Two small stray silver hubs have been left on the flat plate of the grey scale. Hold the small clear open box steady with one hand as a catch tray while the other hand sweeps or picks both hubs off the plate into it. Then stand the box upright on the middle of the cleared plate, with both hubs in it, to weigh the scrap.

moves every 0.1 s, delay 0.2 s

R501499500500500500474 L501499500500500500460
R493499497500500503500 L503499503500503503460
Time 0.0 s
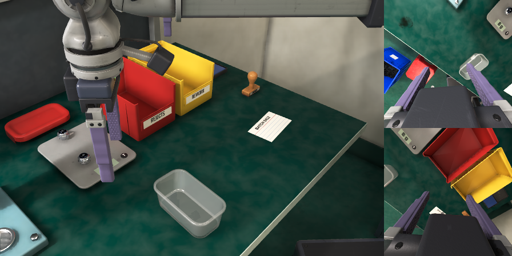C537 R485593476500600500497500600080e510530471 L470593355500600500497500600080e496530356

R481498491500501507500 L506498507501507507460
R470497486500502511500 L509497512501510511500
R463496484500502513500 L510496514502511513500
R461494483500502514500 L511494514503512514500
R459493483500502514500 L511493514503513514500
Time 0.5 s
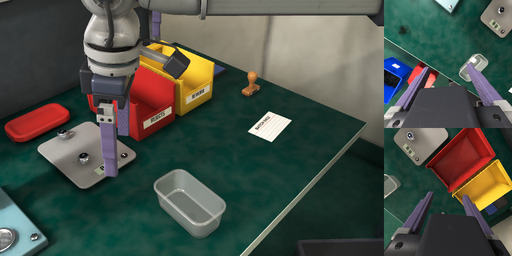C537 R477592472490599500499500600059e508530469 L472592359490599501507499600080e502530358

R460491482500502515500 L511491515504513514466
R460490482500502515500 L511490515505513514500
R461489483500503514500 L511488515505513514500
R461487483500502514500 L511487515506512513500
R461486483500502514500 L510485515507512513500
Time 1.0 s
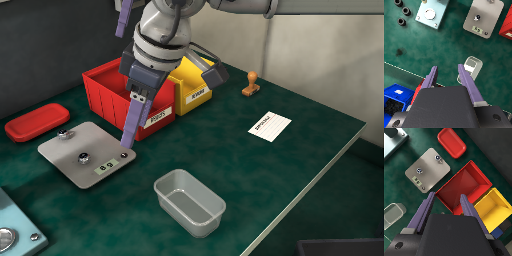C537 R456589464466594501502500600054e503530461 L478589366468594513529497596039e521530359

R461485484500502514500 L510484514507512513500
R461483483501502514500 L511483514507513513500
R462482483501502514500 L511481515508513512500
R464482484501502514500 L511480515509512511500
R463481484501502514500 L511479515510512511500
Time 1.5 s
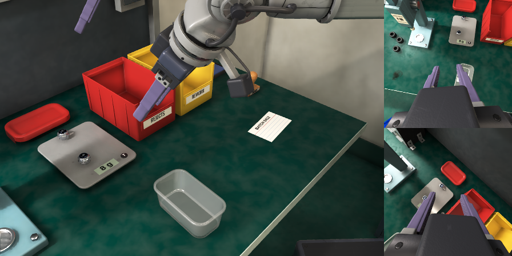C537 R436582455445584504506500600054e496530453 L483582373453583531550495586036e536530356

R465480485501502513500 L511478515510512511500
R466481485501502512500 L510477515510512510500
R470482487501502511500 L510478513509511509500
R474483489501501510500 L509480512508510507500
R483487492500501507500 L506485508506507505500
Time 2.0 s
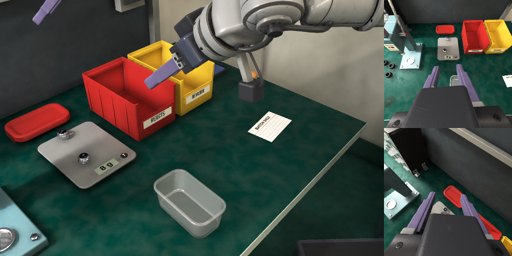C537 R418574448429570507510500600054e489530444 L488572381448567554568493573036e545530350

R493493496 L503492504
R499497499500500501500
hold
hold
hold
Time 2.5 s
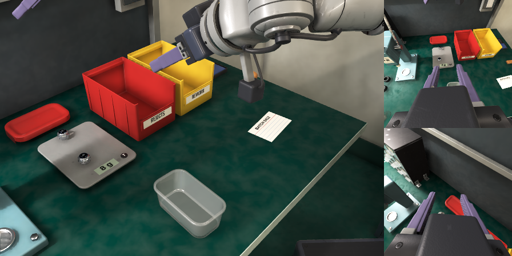C537 R412570445424564508511500599054e485530441 L490567384449560562574492567036e546530348

hold
L501498500
R501498501
L502498500500500500500
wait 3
R501499500 L500499500
R501501500 L500501500
R501505500e501506500 L501505500e500506500
R501510500e501511500 L501510500e500511500
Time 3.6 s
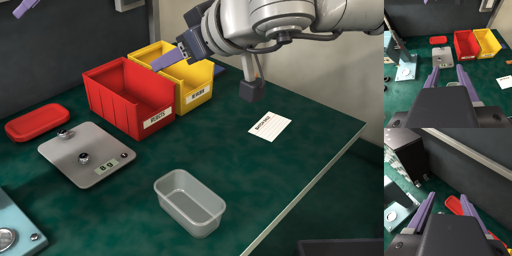C537 R412570445424564508511500599054e485530441 L490567384449559562574492567036e547530348

R501514500e501516500 L501515500e500516500
R501518500e500520500 L501519500e500520500
R501522500e499522500 L501522500e500522500
R501526500e498524500 L501526500e499524501
R501528500e497524500 L500528500e498524502
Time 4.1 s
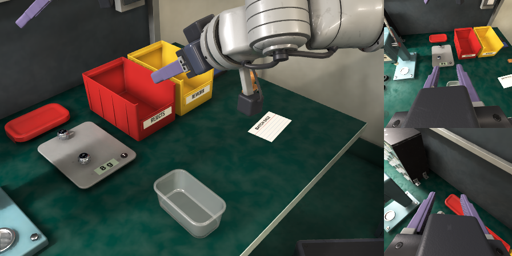C537 R412576445424564508511500599054e485536441 L490573383449560562574492567036e546536348

R500527500e498524500 L500527500e498524501
R500526500e498524500 L501527500e499524501
R501527500e499524500 L501527500e500524501
R501526500e500524500 L501526500e500524501
R501525500e500524500 L501525500e500524500
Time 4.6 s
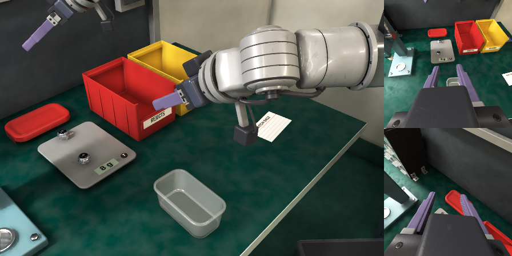C537 R412589445425565508511500599054e484548441 L490586383450561562574492567036e546548348

R501525500e500524500 L501525500e500524500
R501525500e500524500 L501525500e500524500
R500525500e499524500 L501525500e499524500
R500526500e499524500 L500526500e499524500
R501526500e499524500 L500526500e499524500
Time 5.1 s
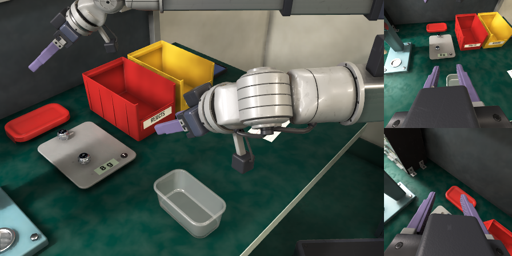C537 R412602445425566508511500599054e484561441 L490599384450561562574492567036e546561348

R501526500e500524500 L501526500e499524500
R501525500e500524500 L501525500e500524500
R501525500e500524500 L501525500e500524500
R501526500e499524500 L500526500e499524500
R501526500e499524500 L501526500e500524500
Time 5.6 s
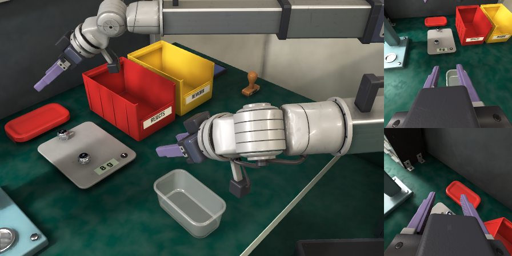C537 R412615445425566508511500599054e484573441 L490611384450561562574492567036e546573348

R500526500e499524500 L501526500e500524500
R500525500e499524500 L501526500e500524500
R501525500e500524500 L500525500e500524500
R501525500e500524500 L500525500e500524500
R501526500e500524500 L501526500e500524500
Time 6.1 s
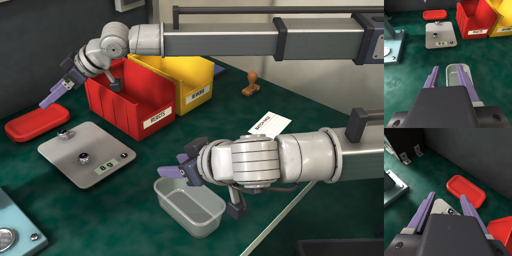C537 R412627445425566508511500599054e484586441 L490624384450561561573492567036e546586348

R500526500e499524500 L501526500e500524500
R500524500e500524500 L501524500e500524500
R501521500e502524500 L501521500e501524499
R501516500e503521499 L501517500e502521498
R501511500e502514499 L500511500e501514499
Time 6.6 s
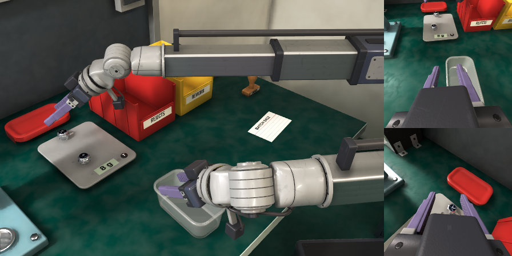C537 R412639445425565508511500599054e484598441 L490636384450561562574492567036e546598348

R501505500e500507500 L500505500e500507500
R501501500
hold
hold
L504509496496500496500
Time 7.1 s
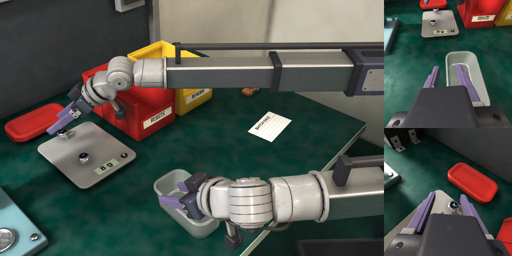C537 R412645445424564508511500599054e485605441 L490642383449560562574492567036e546605348

L507520492491501492500
L510525490488501489500
L511525490488501489500
L511521491489501490500
L509517492491501491500
L506510495494501495500
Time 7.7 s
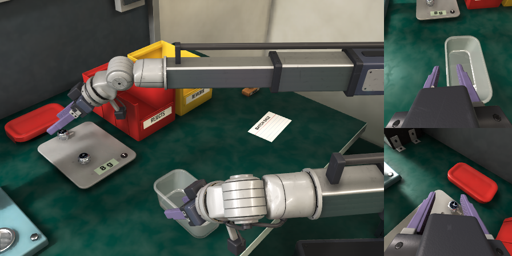C537 R412645445424564508511500599054e485604441 L493651380458573554573492568036e544604349

hold
L501500500
L500499500500500500464
hold
hold
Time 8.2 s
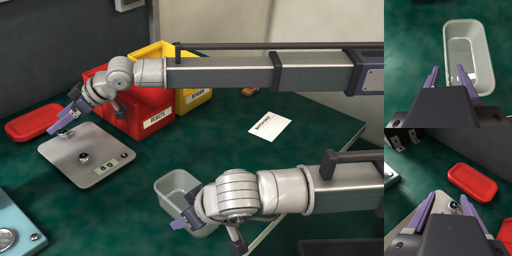C537 R412645445424564508511500599054e485604441 L495655378465581547574493567036e542604351

hold
hold
hold
hold
hold
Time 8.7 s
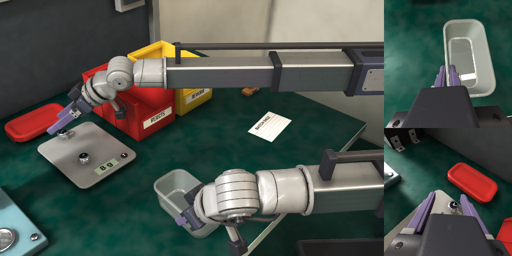C537 R412645445424564508511500599054e485604441 L495655378465581547574492567007e542604351

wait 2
R500496500 L500497500
R500491500e500493500 L500492500e500493500
R501486500e500488500 L501486500e500488500
R501485500e500487500 L501485500e501487499
R501490500e500491500 L501489500e500491499
hold
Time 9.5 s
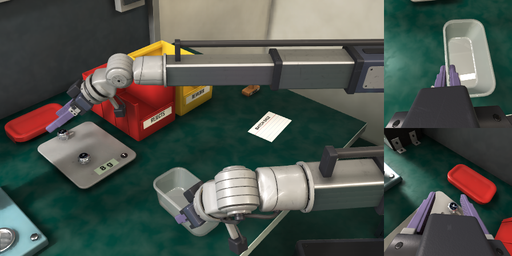C537 R412643445424564508511500599054e485602441 L495653378465581547574493567007e542602351

hold
hold
hold
R502505503500500497500 L488499508501506500500
R503511505499500493500 L475499515501512500500
R503516507499500490500 L465499521500517500500
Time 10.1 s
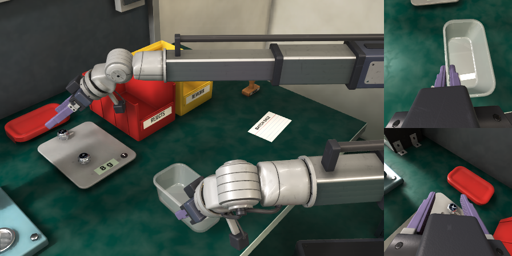C537 R412640445424565508511500599054e485600441 L495651378465581547574492567007e542600351

R503516508499500489500 L463498523500518500500
R503514507499500489500 L462498524500519500500
R503511506499500491500 L463498522500518500500
R502506504499500494500 L467498519500516500500
L473498516500513500500
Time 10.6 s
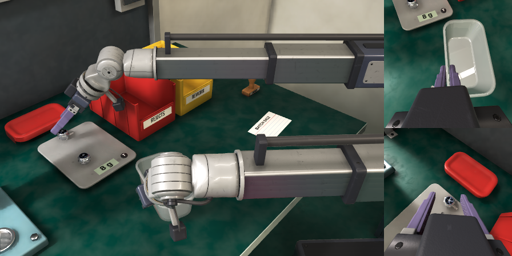C537 R414648449436576507511500599054e479600444 L477651389481581555590492542007e517600354

L484497510500508501500
hold
hold
hold
L501499500
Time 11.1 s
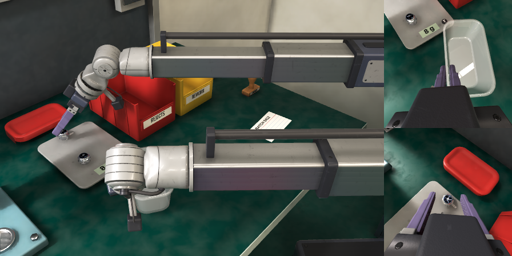C537 R414650450439579506511500599054e477600445 L468651394490581558596493528007e500600358

R501502500500500497500
R501508499499500492500
R501513499499500488500
R501514500499500487500
R501513500499500487460
R501510500498500488460
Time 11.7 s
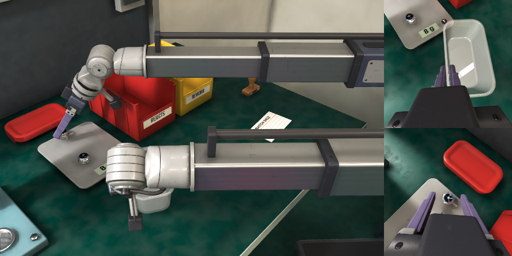C537 R414653449446584506511500599054e473600446 L468651394489581558596493528007e500600359

R501507499499500491460
hold
R501499499500500499460
R501498500500500500463
hold
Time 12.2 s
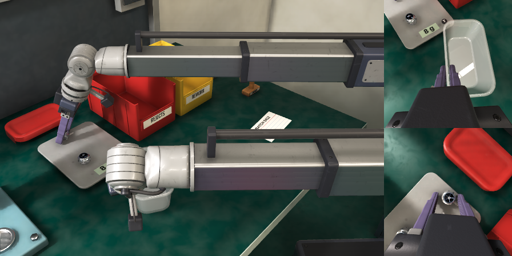C537 R414658449461592504511500599037e463600446 L468651394489581558596493528007e500600359

hold
hold
hold
R501493500501500507500
R503486498501500513500
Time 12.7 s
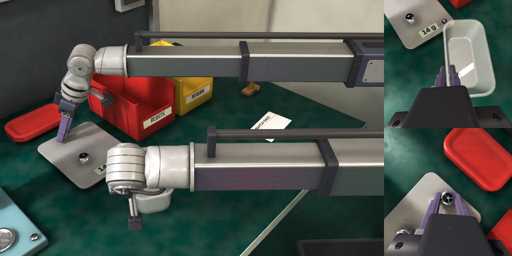C537 R414658449462592504511500599030e463600446 L468651394489581558596493528007e500600359

R512480490501499517500
R522477481501497517500
R533478473501495515500
R539480468501494513500
R542482466501494511500 L501498500500500499500
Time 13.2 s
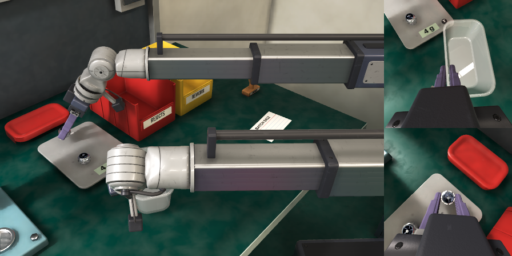C537 R418652445444583505509500600030e478600443 L468651394489581558596493528007e500600358

R543482467500493511500
R543482468500492511500
R544481470500492511500
R546482470499491509500
R548485471499490508500 L500498500
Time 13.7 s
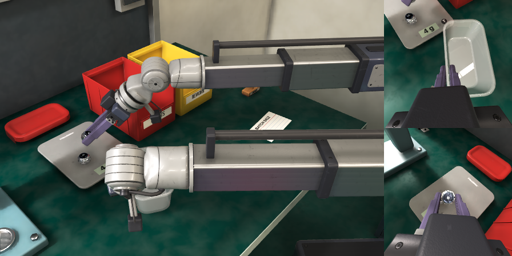C537 R438644429428569498498500600030e508600433 L468651394490581558596492528007e499600358

R549490472499488505500
R547495474499488502500
R544499477500489500500
R538501480500490499500
R523501488
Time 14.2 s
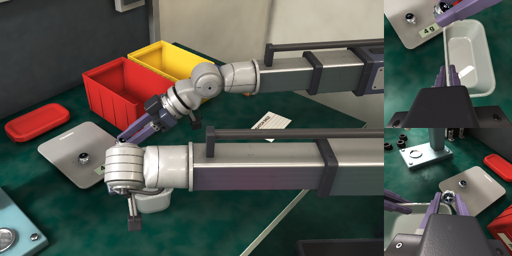C537 R461638415422561484480500598030e535600428 L468651394490581558596492528007e499600359

hold
hold
R500500500
R501500500500500500500
R501505500501500497500
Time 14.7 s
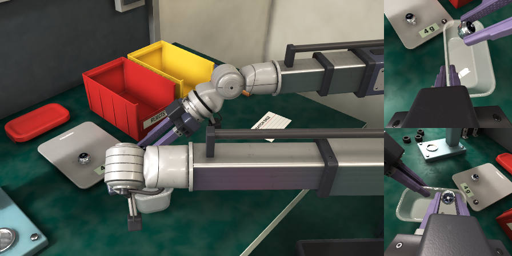C537 R471638410424561478472500596030e543600428 L468651394490581558596492528007e499600359

R500514500503500492500
R499522500504500487500
R500526501505500483500
R501526501505500482500
R501523501505500483500
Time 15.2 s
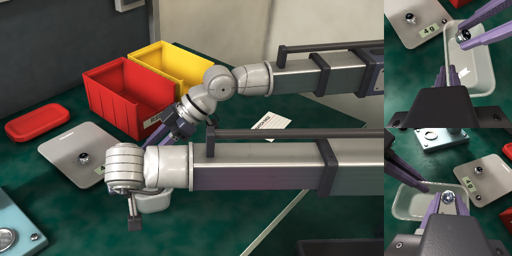C537 R471645410433571480472500596030e539600426 L468651394490581558596492528007e499600359

R501519500505500485500
R500515500504500487500
R500510500503500491514
R501504500501500496509
hold
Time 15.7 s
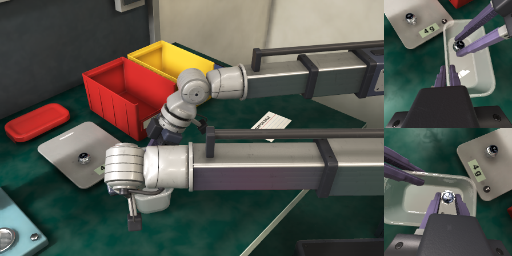C537 R471655410454588486472500596030e526600423 L468651394490581558596492528007e499600359

R501499500500500500500
hold
hold
hold
hold
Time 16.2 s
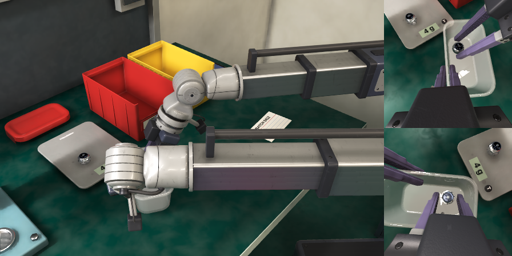C537 R471656410456589487472500596039e523600422 L468651394490581558596492528007e499600359

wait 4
R500492500498500506500
R500485500496500513500
R502477500495500517500
R501473500494500519500
R500470500494500520500
R495469502494500519500
R478478508496500513500
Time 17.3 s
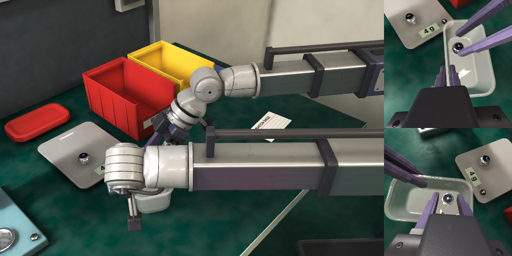C537 R471648410439577482472500596039e534600425 L468651394490581558596492528007e499600359

R459490514
R448503518501499498500
R447511520502499493515
R451515521503499491500
R454516521504499490500
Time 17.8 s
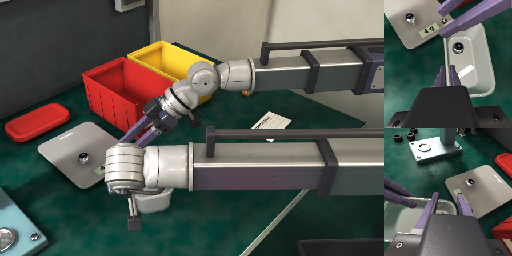C537 R457641414428566478471500596039e528600431 L468651394490581558596492528007e499600359

R460515519504499490500
R466512517503500491500
R480507510
R493502504
R501499500500500500500
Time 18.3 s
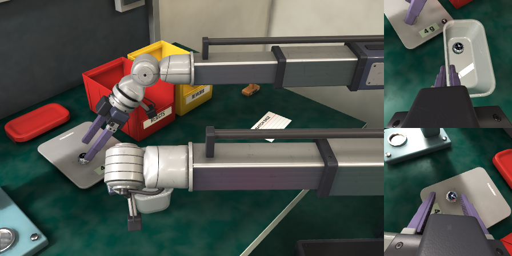C537 R435649424440578481470500595054e498600437 L468651394490581558596492528007e499600359

hold
R501499500
R501503500501500498500
R502509499502500493500
R502513499503500489500
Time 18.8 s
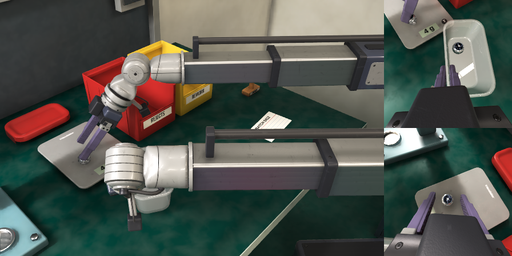C537 R433650425442579482470500595054e495600438 L468651394490581558596492528007e499600359

R501515499504500487500
R501513500504500488460
R501510500504500489460
R501506500503500492460
R501502500
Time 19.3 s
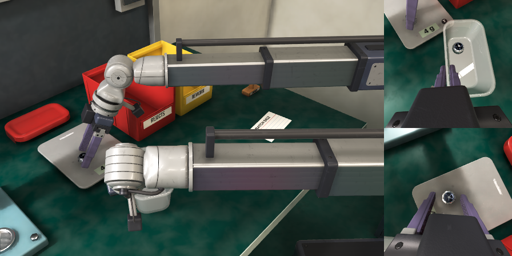C537 R433656425458590486470500595054e486600435 L468651394490581558596492528007e499600359

hold
R501498500500500500460
R501498500500500500464
hold
hold
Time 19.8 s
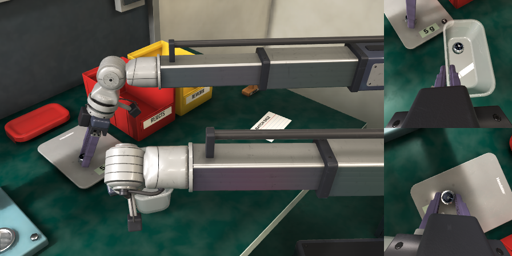C537 R434658425463592488470500595030e482600434 L468651394490581558596492528007e499600358

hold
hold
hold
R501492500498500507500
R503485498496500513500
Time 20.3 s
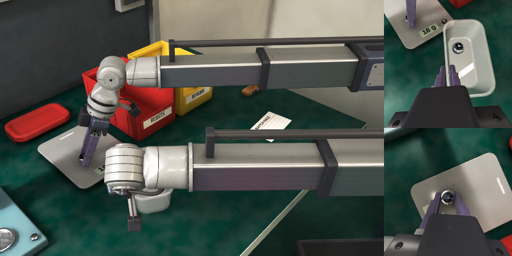C537 R434658425463592488470500595030e482600434 L468651394490581558596492528007e499600358

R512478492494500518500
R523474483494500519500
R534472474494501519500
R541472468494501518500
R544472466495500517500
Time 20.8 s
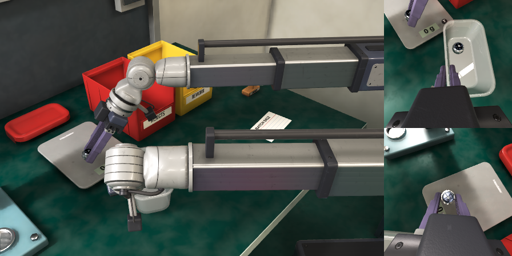C537 R439650420442579482470500595031e498600434 L468651394490581558596492528007e499600358

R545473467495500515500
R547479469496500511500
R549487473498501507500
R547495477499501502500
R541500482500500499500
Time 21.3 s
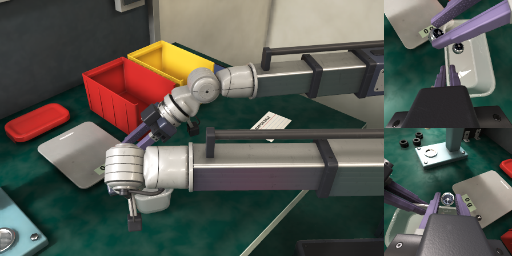C537 R462638405424561477471500596031e531600424 L468651394490581558596492528007e499600358

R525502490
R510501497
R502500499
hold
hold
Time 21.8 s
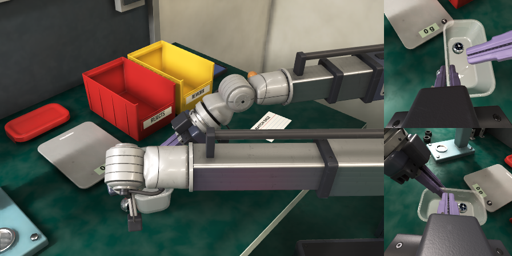C537 R475638398424561477471500596000e547600419 L468651394490581558596492528007e499600359

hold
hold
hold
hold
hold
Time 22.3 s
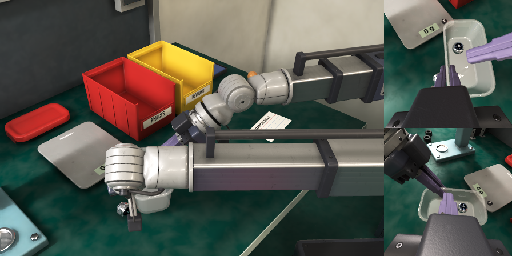C537 R475639398424561477471500596000e547600419 L468651394490581558596492528007e499600358

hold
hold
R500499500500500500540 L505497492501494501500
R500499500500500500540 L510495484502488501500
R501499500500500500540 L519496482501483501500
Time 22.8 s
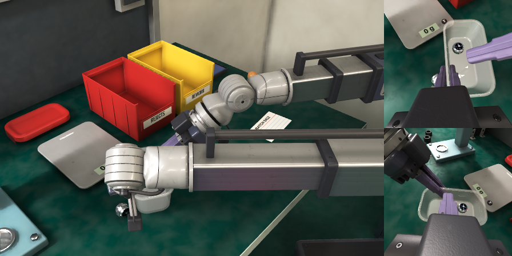C537 R475639398424561477471500596000e547600419 L468651394490581558596492529007e499600358

R499499500500499500540 L526499487499481500500
R491502497501495498540 L531501498498481499500
R482506493502489496538 L530501506499481499500
R479510491503485494500 L524500511500483499500
R481512490503484493500 L517499510500486500500
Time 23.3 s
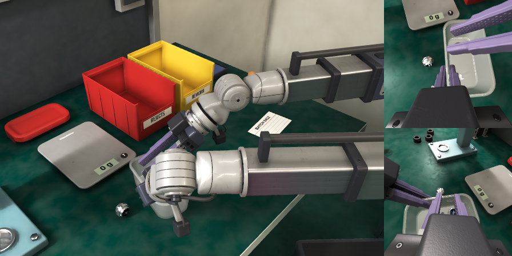C537 R473639397427563474467500594030e545600419 L479651389472581552583492556007e519600356

R485514489504484492500 L510499507500492500500
R489515489505484491500
R492515489506484491500
R494514490507484491500
R495514491507485492500
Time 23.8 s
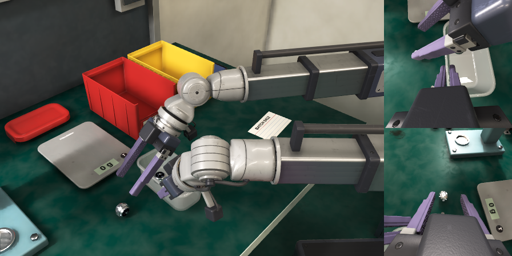C537 R465646392445574461442500582055e526600421 L485651392465581547573492568007e532600363

R497512491507486492500
R498511492507487493500
R499508493506489495500
R500505496504493497500
hold
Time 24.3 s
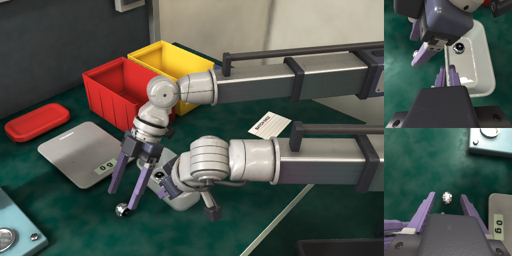C537 R462653388465585460424500565055e510600418 L485651392465581547573492568007e532600362

hold
hold
R501505500504500496500
R501511500509500493500
R501514499513500490500
R501513499514500489500
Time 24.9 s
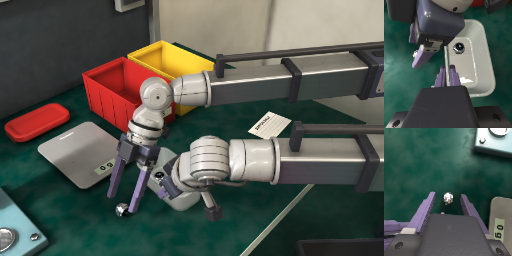C537 R463655387470587462421500562055e506600416 L485651392465581547573492568007e532600362

R501511499514500489500
R501508500513500490460
R501505500511500491460
R500503501509500493460
R500501500506500496500
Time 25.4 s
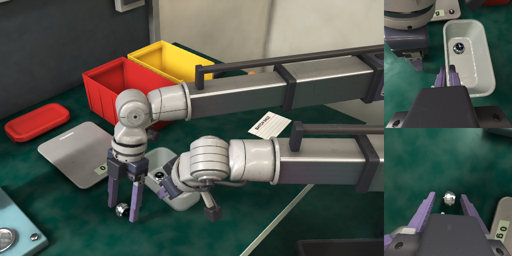C537 R463661387486598483421500562055e496600404 L485651392465581547573492568007e532600362

hold
R501499500500500500460
R501498501500500500462
hold
hold
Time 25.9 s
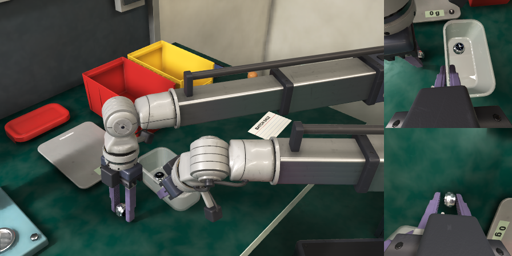C537 R463662387493599492421500562029e491600399 L485651392465581547573492568007e532600362

hold
hold
R500497500495500504500
R501494500490500508500
R501491500486500510500
R501488500485500511500
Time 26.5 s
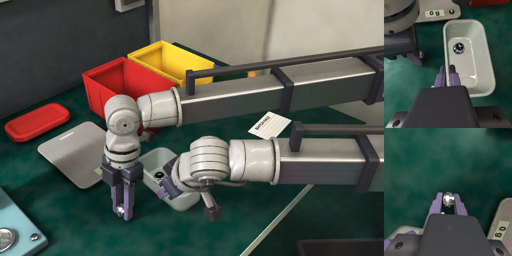C537 R462662387490599488421500562023e492600400 L485651392465581547573492568007e532600362

R502485502485500512500
R504482502485500512500
R506479504485501512500
R508477504484501512500
R511474506485501512500
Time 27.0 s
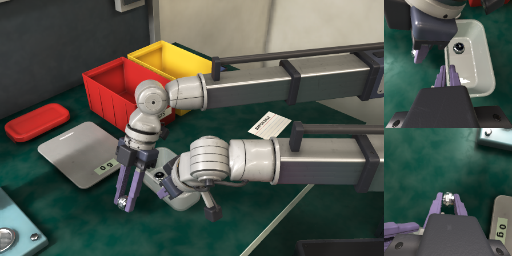C537 R463656387472589464421500562023e505600413 L485651392465581547573492568007e532600362

R515472508485501513500
R520470512485502513500
R525470516486504512500
R533475519489505509500
R540483519493506506500
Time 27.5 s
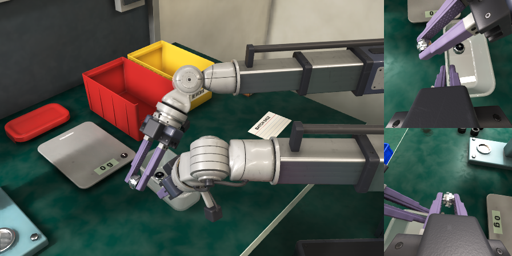C537 R471643391453569444423500564023e523600428 L485651392465581547573492568007e532600362

R541493516497507502500
R537501511501507499500
R522503505
R509502502
hold
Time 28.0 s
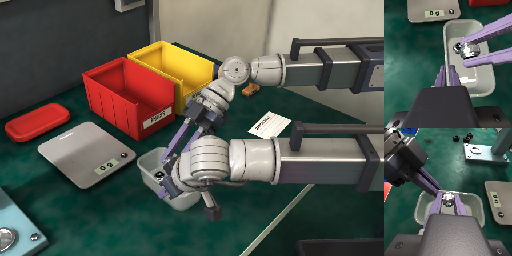C537 R489638399443561445431500572023e548600436 L485651392465581547573492568007e532600362

R500500500
hold
hold
R500509500504501496500
R500519500508501491500
R500525500512500488500
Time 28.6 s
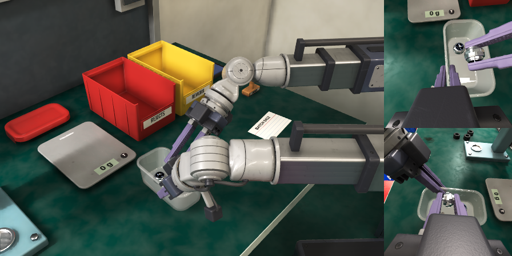C537 R490639399443562446431500572023e550600436 L485651392465581547573492568007e532600362

R501527500513500486500
R501525500513500487500
R500521500512500488500
R500517500510500489500
R500513500508500491516
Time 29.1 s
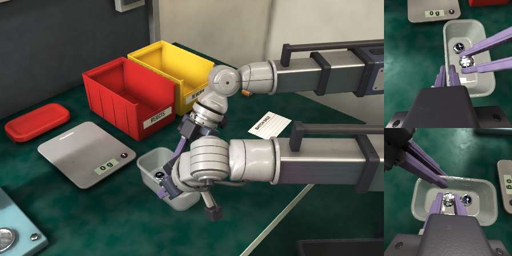C537 R490651399458582461431500572023e542600429 L485651392465581547573492568007e532600362

R501507500505500494500
R501502500
hold
hold
hold
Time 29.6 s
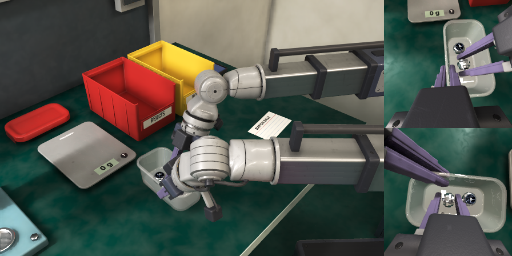C537 R489656399467589469431500573035e535600423 L485651392465581547573492568007e532600362

hold
hold
R501493500496500504500
R501486500492500509500
R501480500489500512500
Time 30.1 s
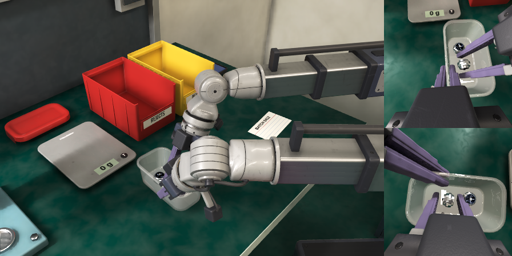C537 R489656399467589468431500572039e535600423 L485651392465581547573492568007e532600362

R500477500488500513500
R500474500488500513500
R500472501487500513500
R499470505487500513500
R498469510487500513500 L500498500501499500500
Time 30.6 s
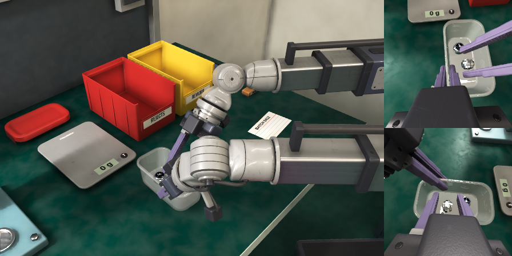C537 R490646399450573453431500572039e544600431 L485651392465581547573492568007e532600362

R495468520488500513500 L498494502503499503500
R493468529488500513500 L493489505505499505500
R492469531489500512500 L480489513505499505500
R494474527491500510500 L468492520504499503500
R496483516 L460496525502499502500
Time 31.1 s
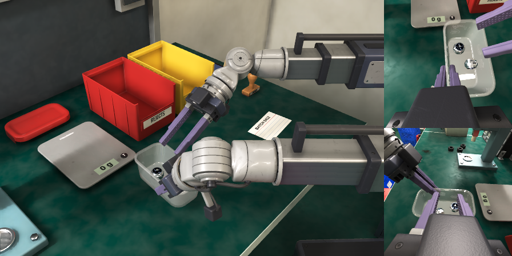C537 R487631408437549440431500572039e552600444 L483648393461577550572492569007e533600362

L458498526501499501500
R500497500499500501500 L458498526500498501500
L458498526
L459498526
L459498526501499500500
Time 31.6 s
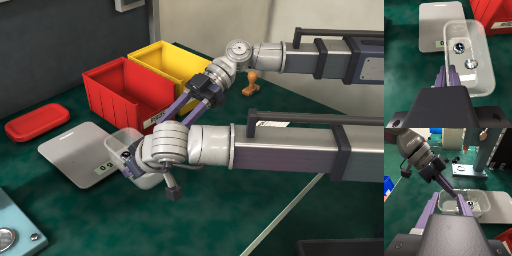C537 R486626414434541437431500572039e552600452 L463647406458576550571492570007e516600371

L459498526
L459498525500498500500
L458499526
L460500525
L464501523499499499500
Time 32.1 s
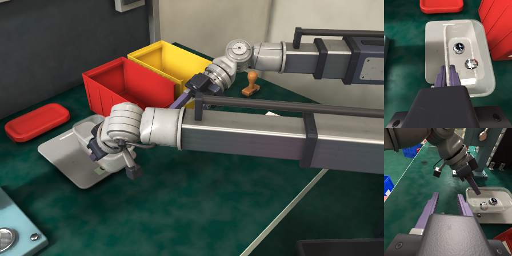C537 R486626414434541437431500572039e552600452 L442647419457575550569492572007e496600383

L471503519498499497500
L483505510496500496500
L494506504495500495521
L500504500
hold
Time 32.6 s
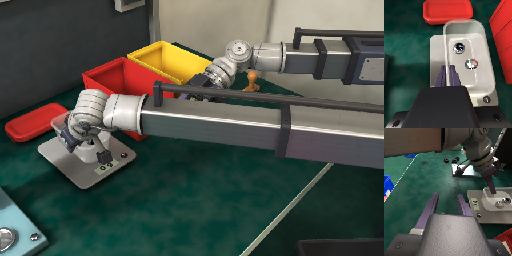C537 R486626414434540437431500572039e552600452 L427650428460579546568492572007e478600394

hold
hold
L501498500
hold
hold
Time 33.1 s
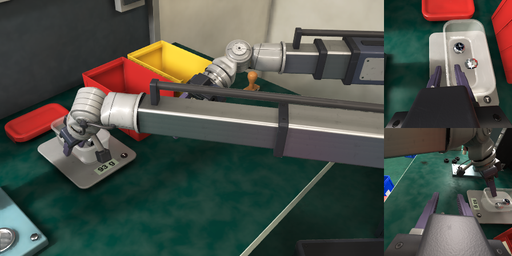C537 R486626414434540437431500572039e552600452 L427651428461581545568492573028e476600395

R501497500 L501496500
R501492500e500492500 L501491500e499492500
R501484500e500485500 L500484500e499485500
R500477500e500480500 L500477499e500480499
R500470500e501476501 L501470499e501476497
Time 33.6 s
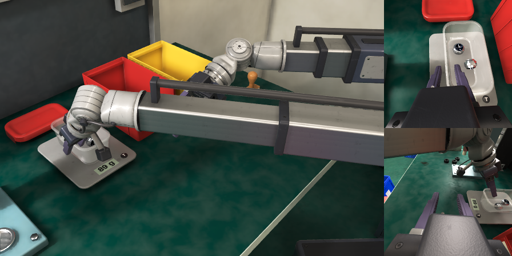C537 R486624414434541437431500572039e552599452 L428649428461581545568492573028e477599395

R501469500e501476501 L501468499e502476497
R501470500e502476500 L501469500e501476498
R501472500e501476500 L500471500e500476499
R500473500e500476500 L500471500e500476500
R501472499e501476500 L501471500e500476500
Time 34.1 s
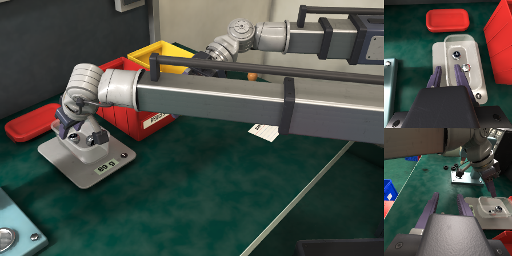C537 R486611414433539436431500572039e553587452 L428636428461580546568492573028e477587395

R501473499e501476499 L501471500e500476500
R501473499e501476499 L501472500e500476500
R500476500e499476499 L500475500e498476502
R501483500e499480499 L501482500e497480502
R501491500e500490499 L501490500e498490502
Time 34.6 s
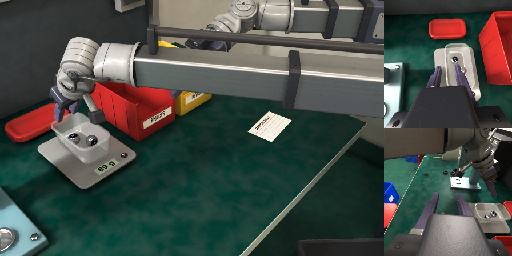C537 R486599414433539437431500572039e553575452 L428624428461580545568492573028e477575395

hold
hold
hold
hold
hold
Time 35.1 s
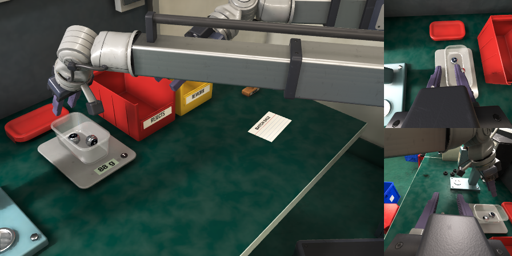C537 R486596414434541437431500572039e552570452 L428621428462581545568492573028e476570395

hold
hold
hold
hold
hold
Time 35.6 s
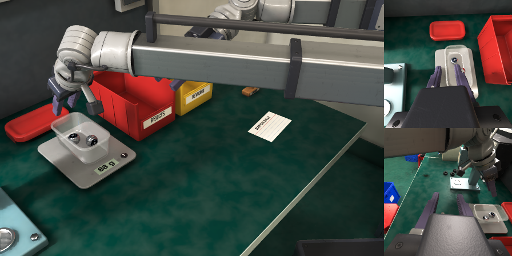C537 R486596414434541437431500572039e552570452 L428621428461581545568492573028e476570395

hold
hold
hold
hold
hold
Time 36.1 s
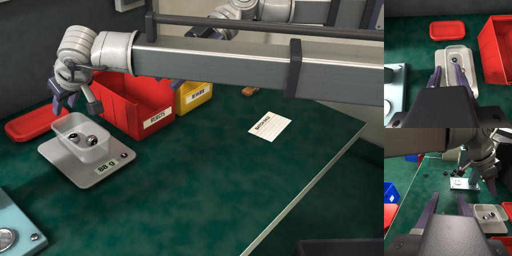C537 R486596414434541437431500572039e552570452 L428621428461581545568492573028e476570395

done
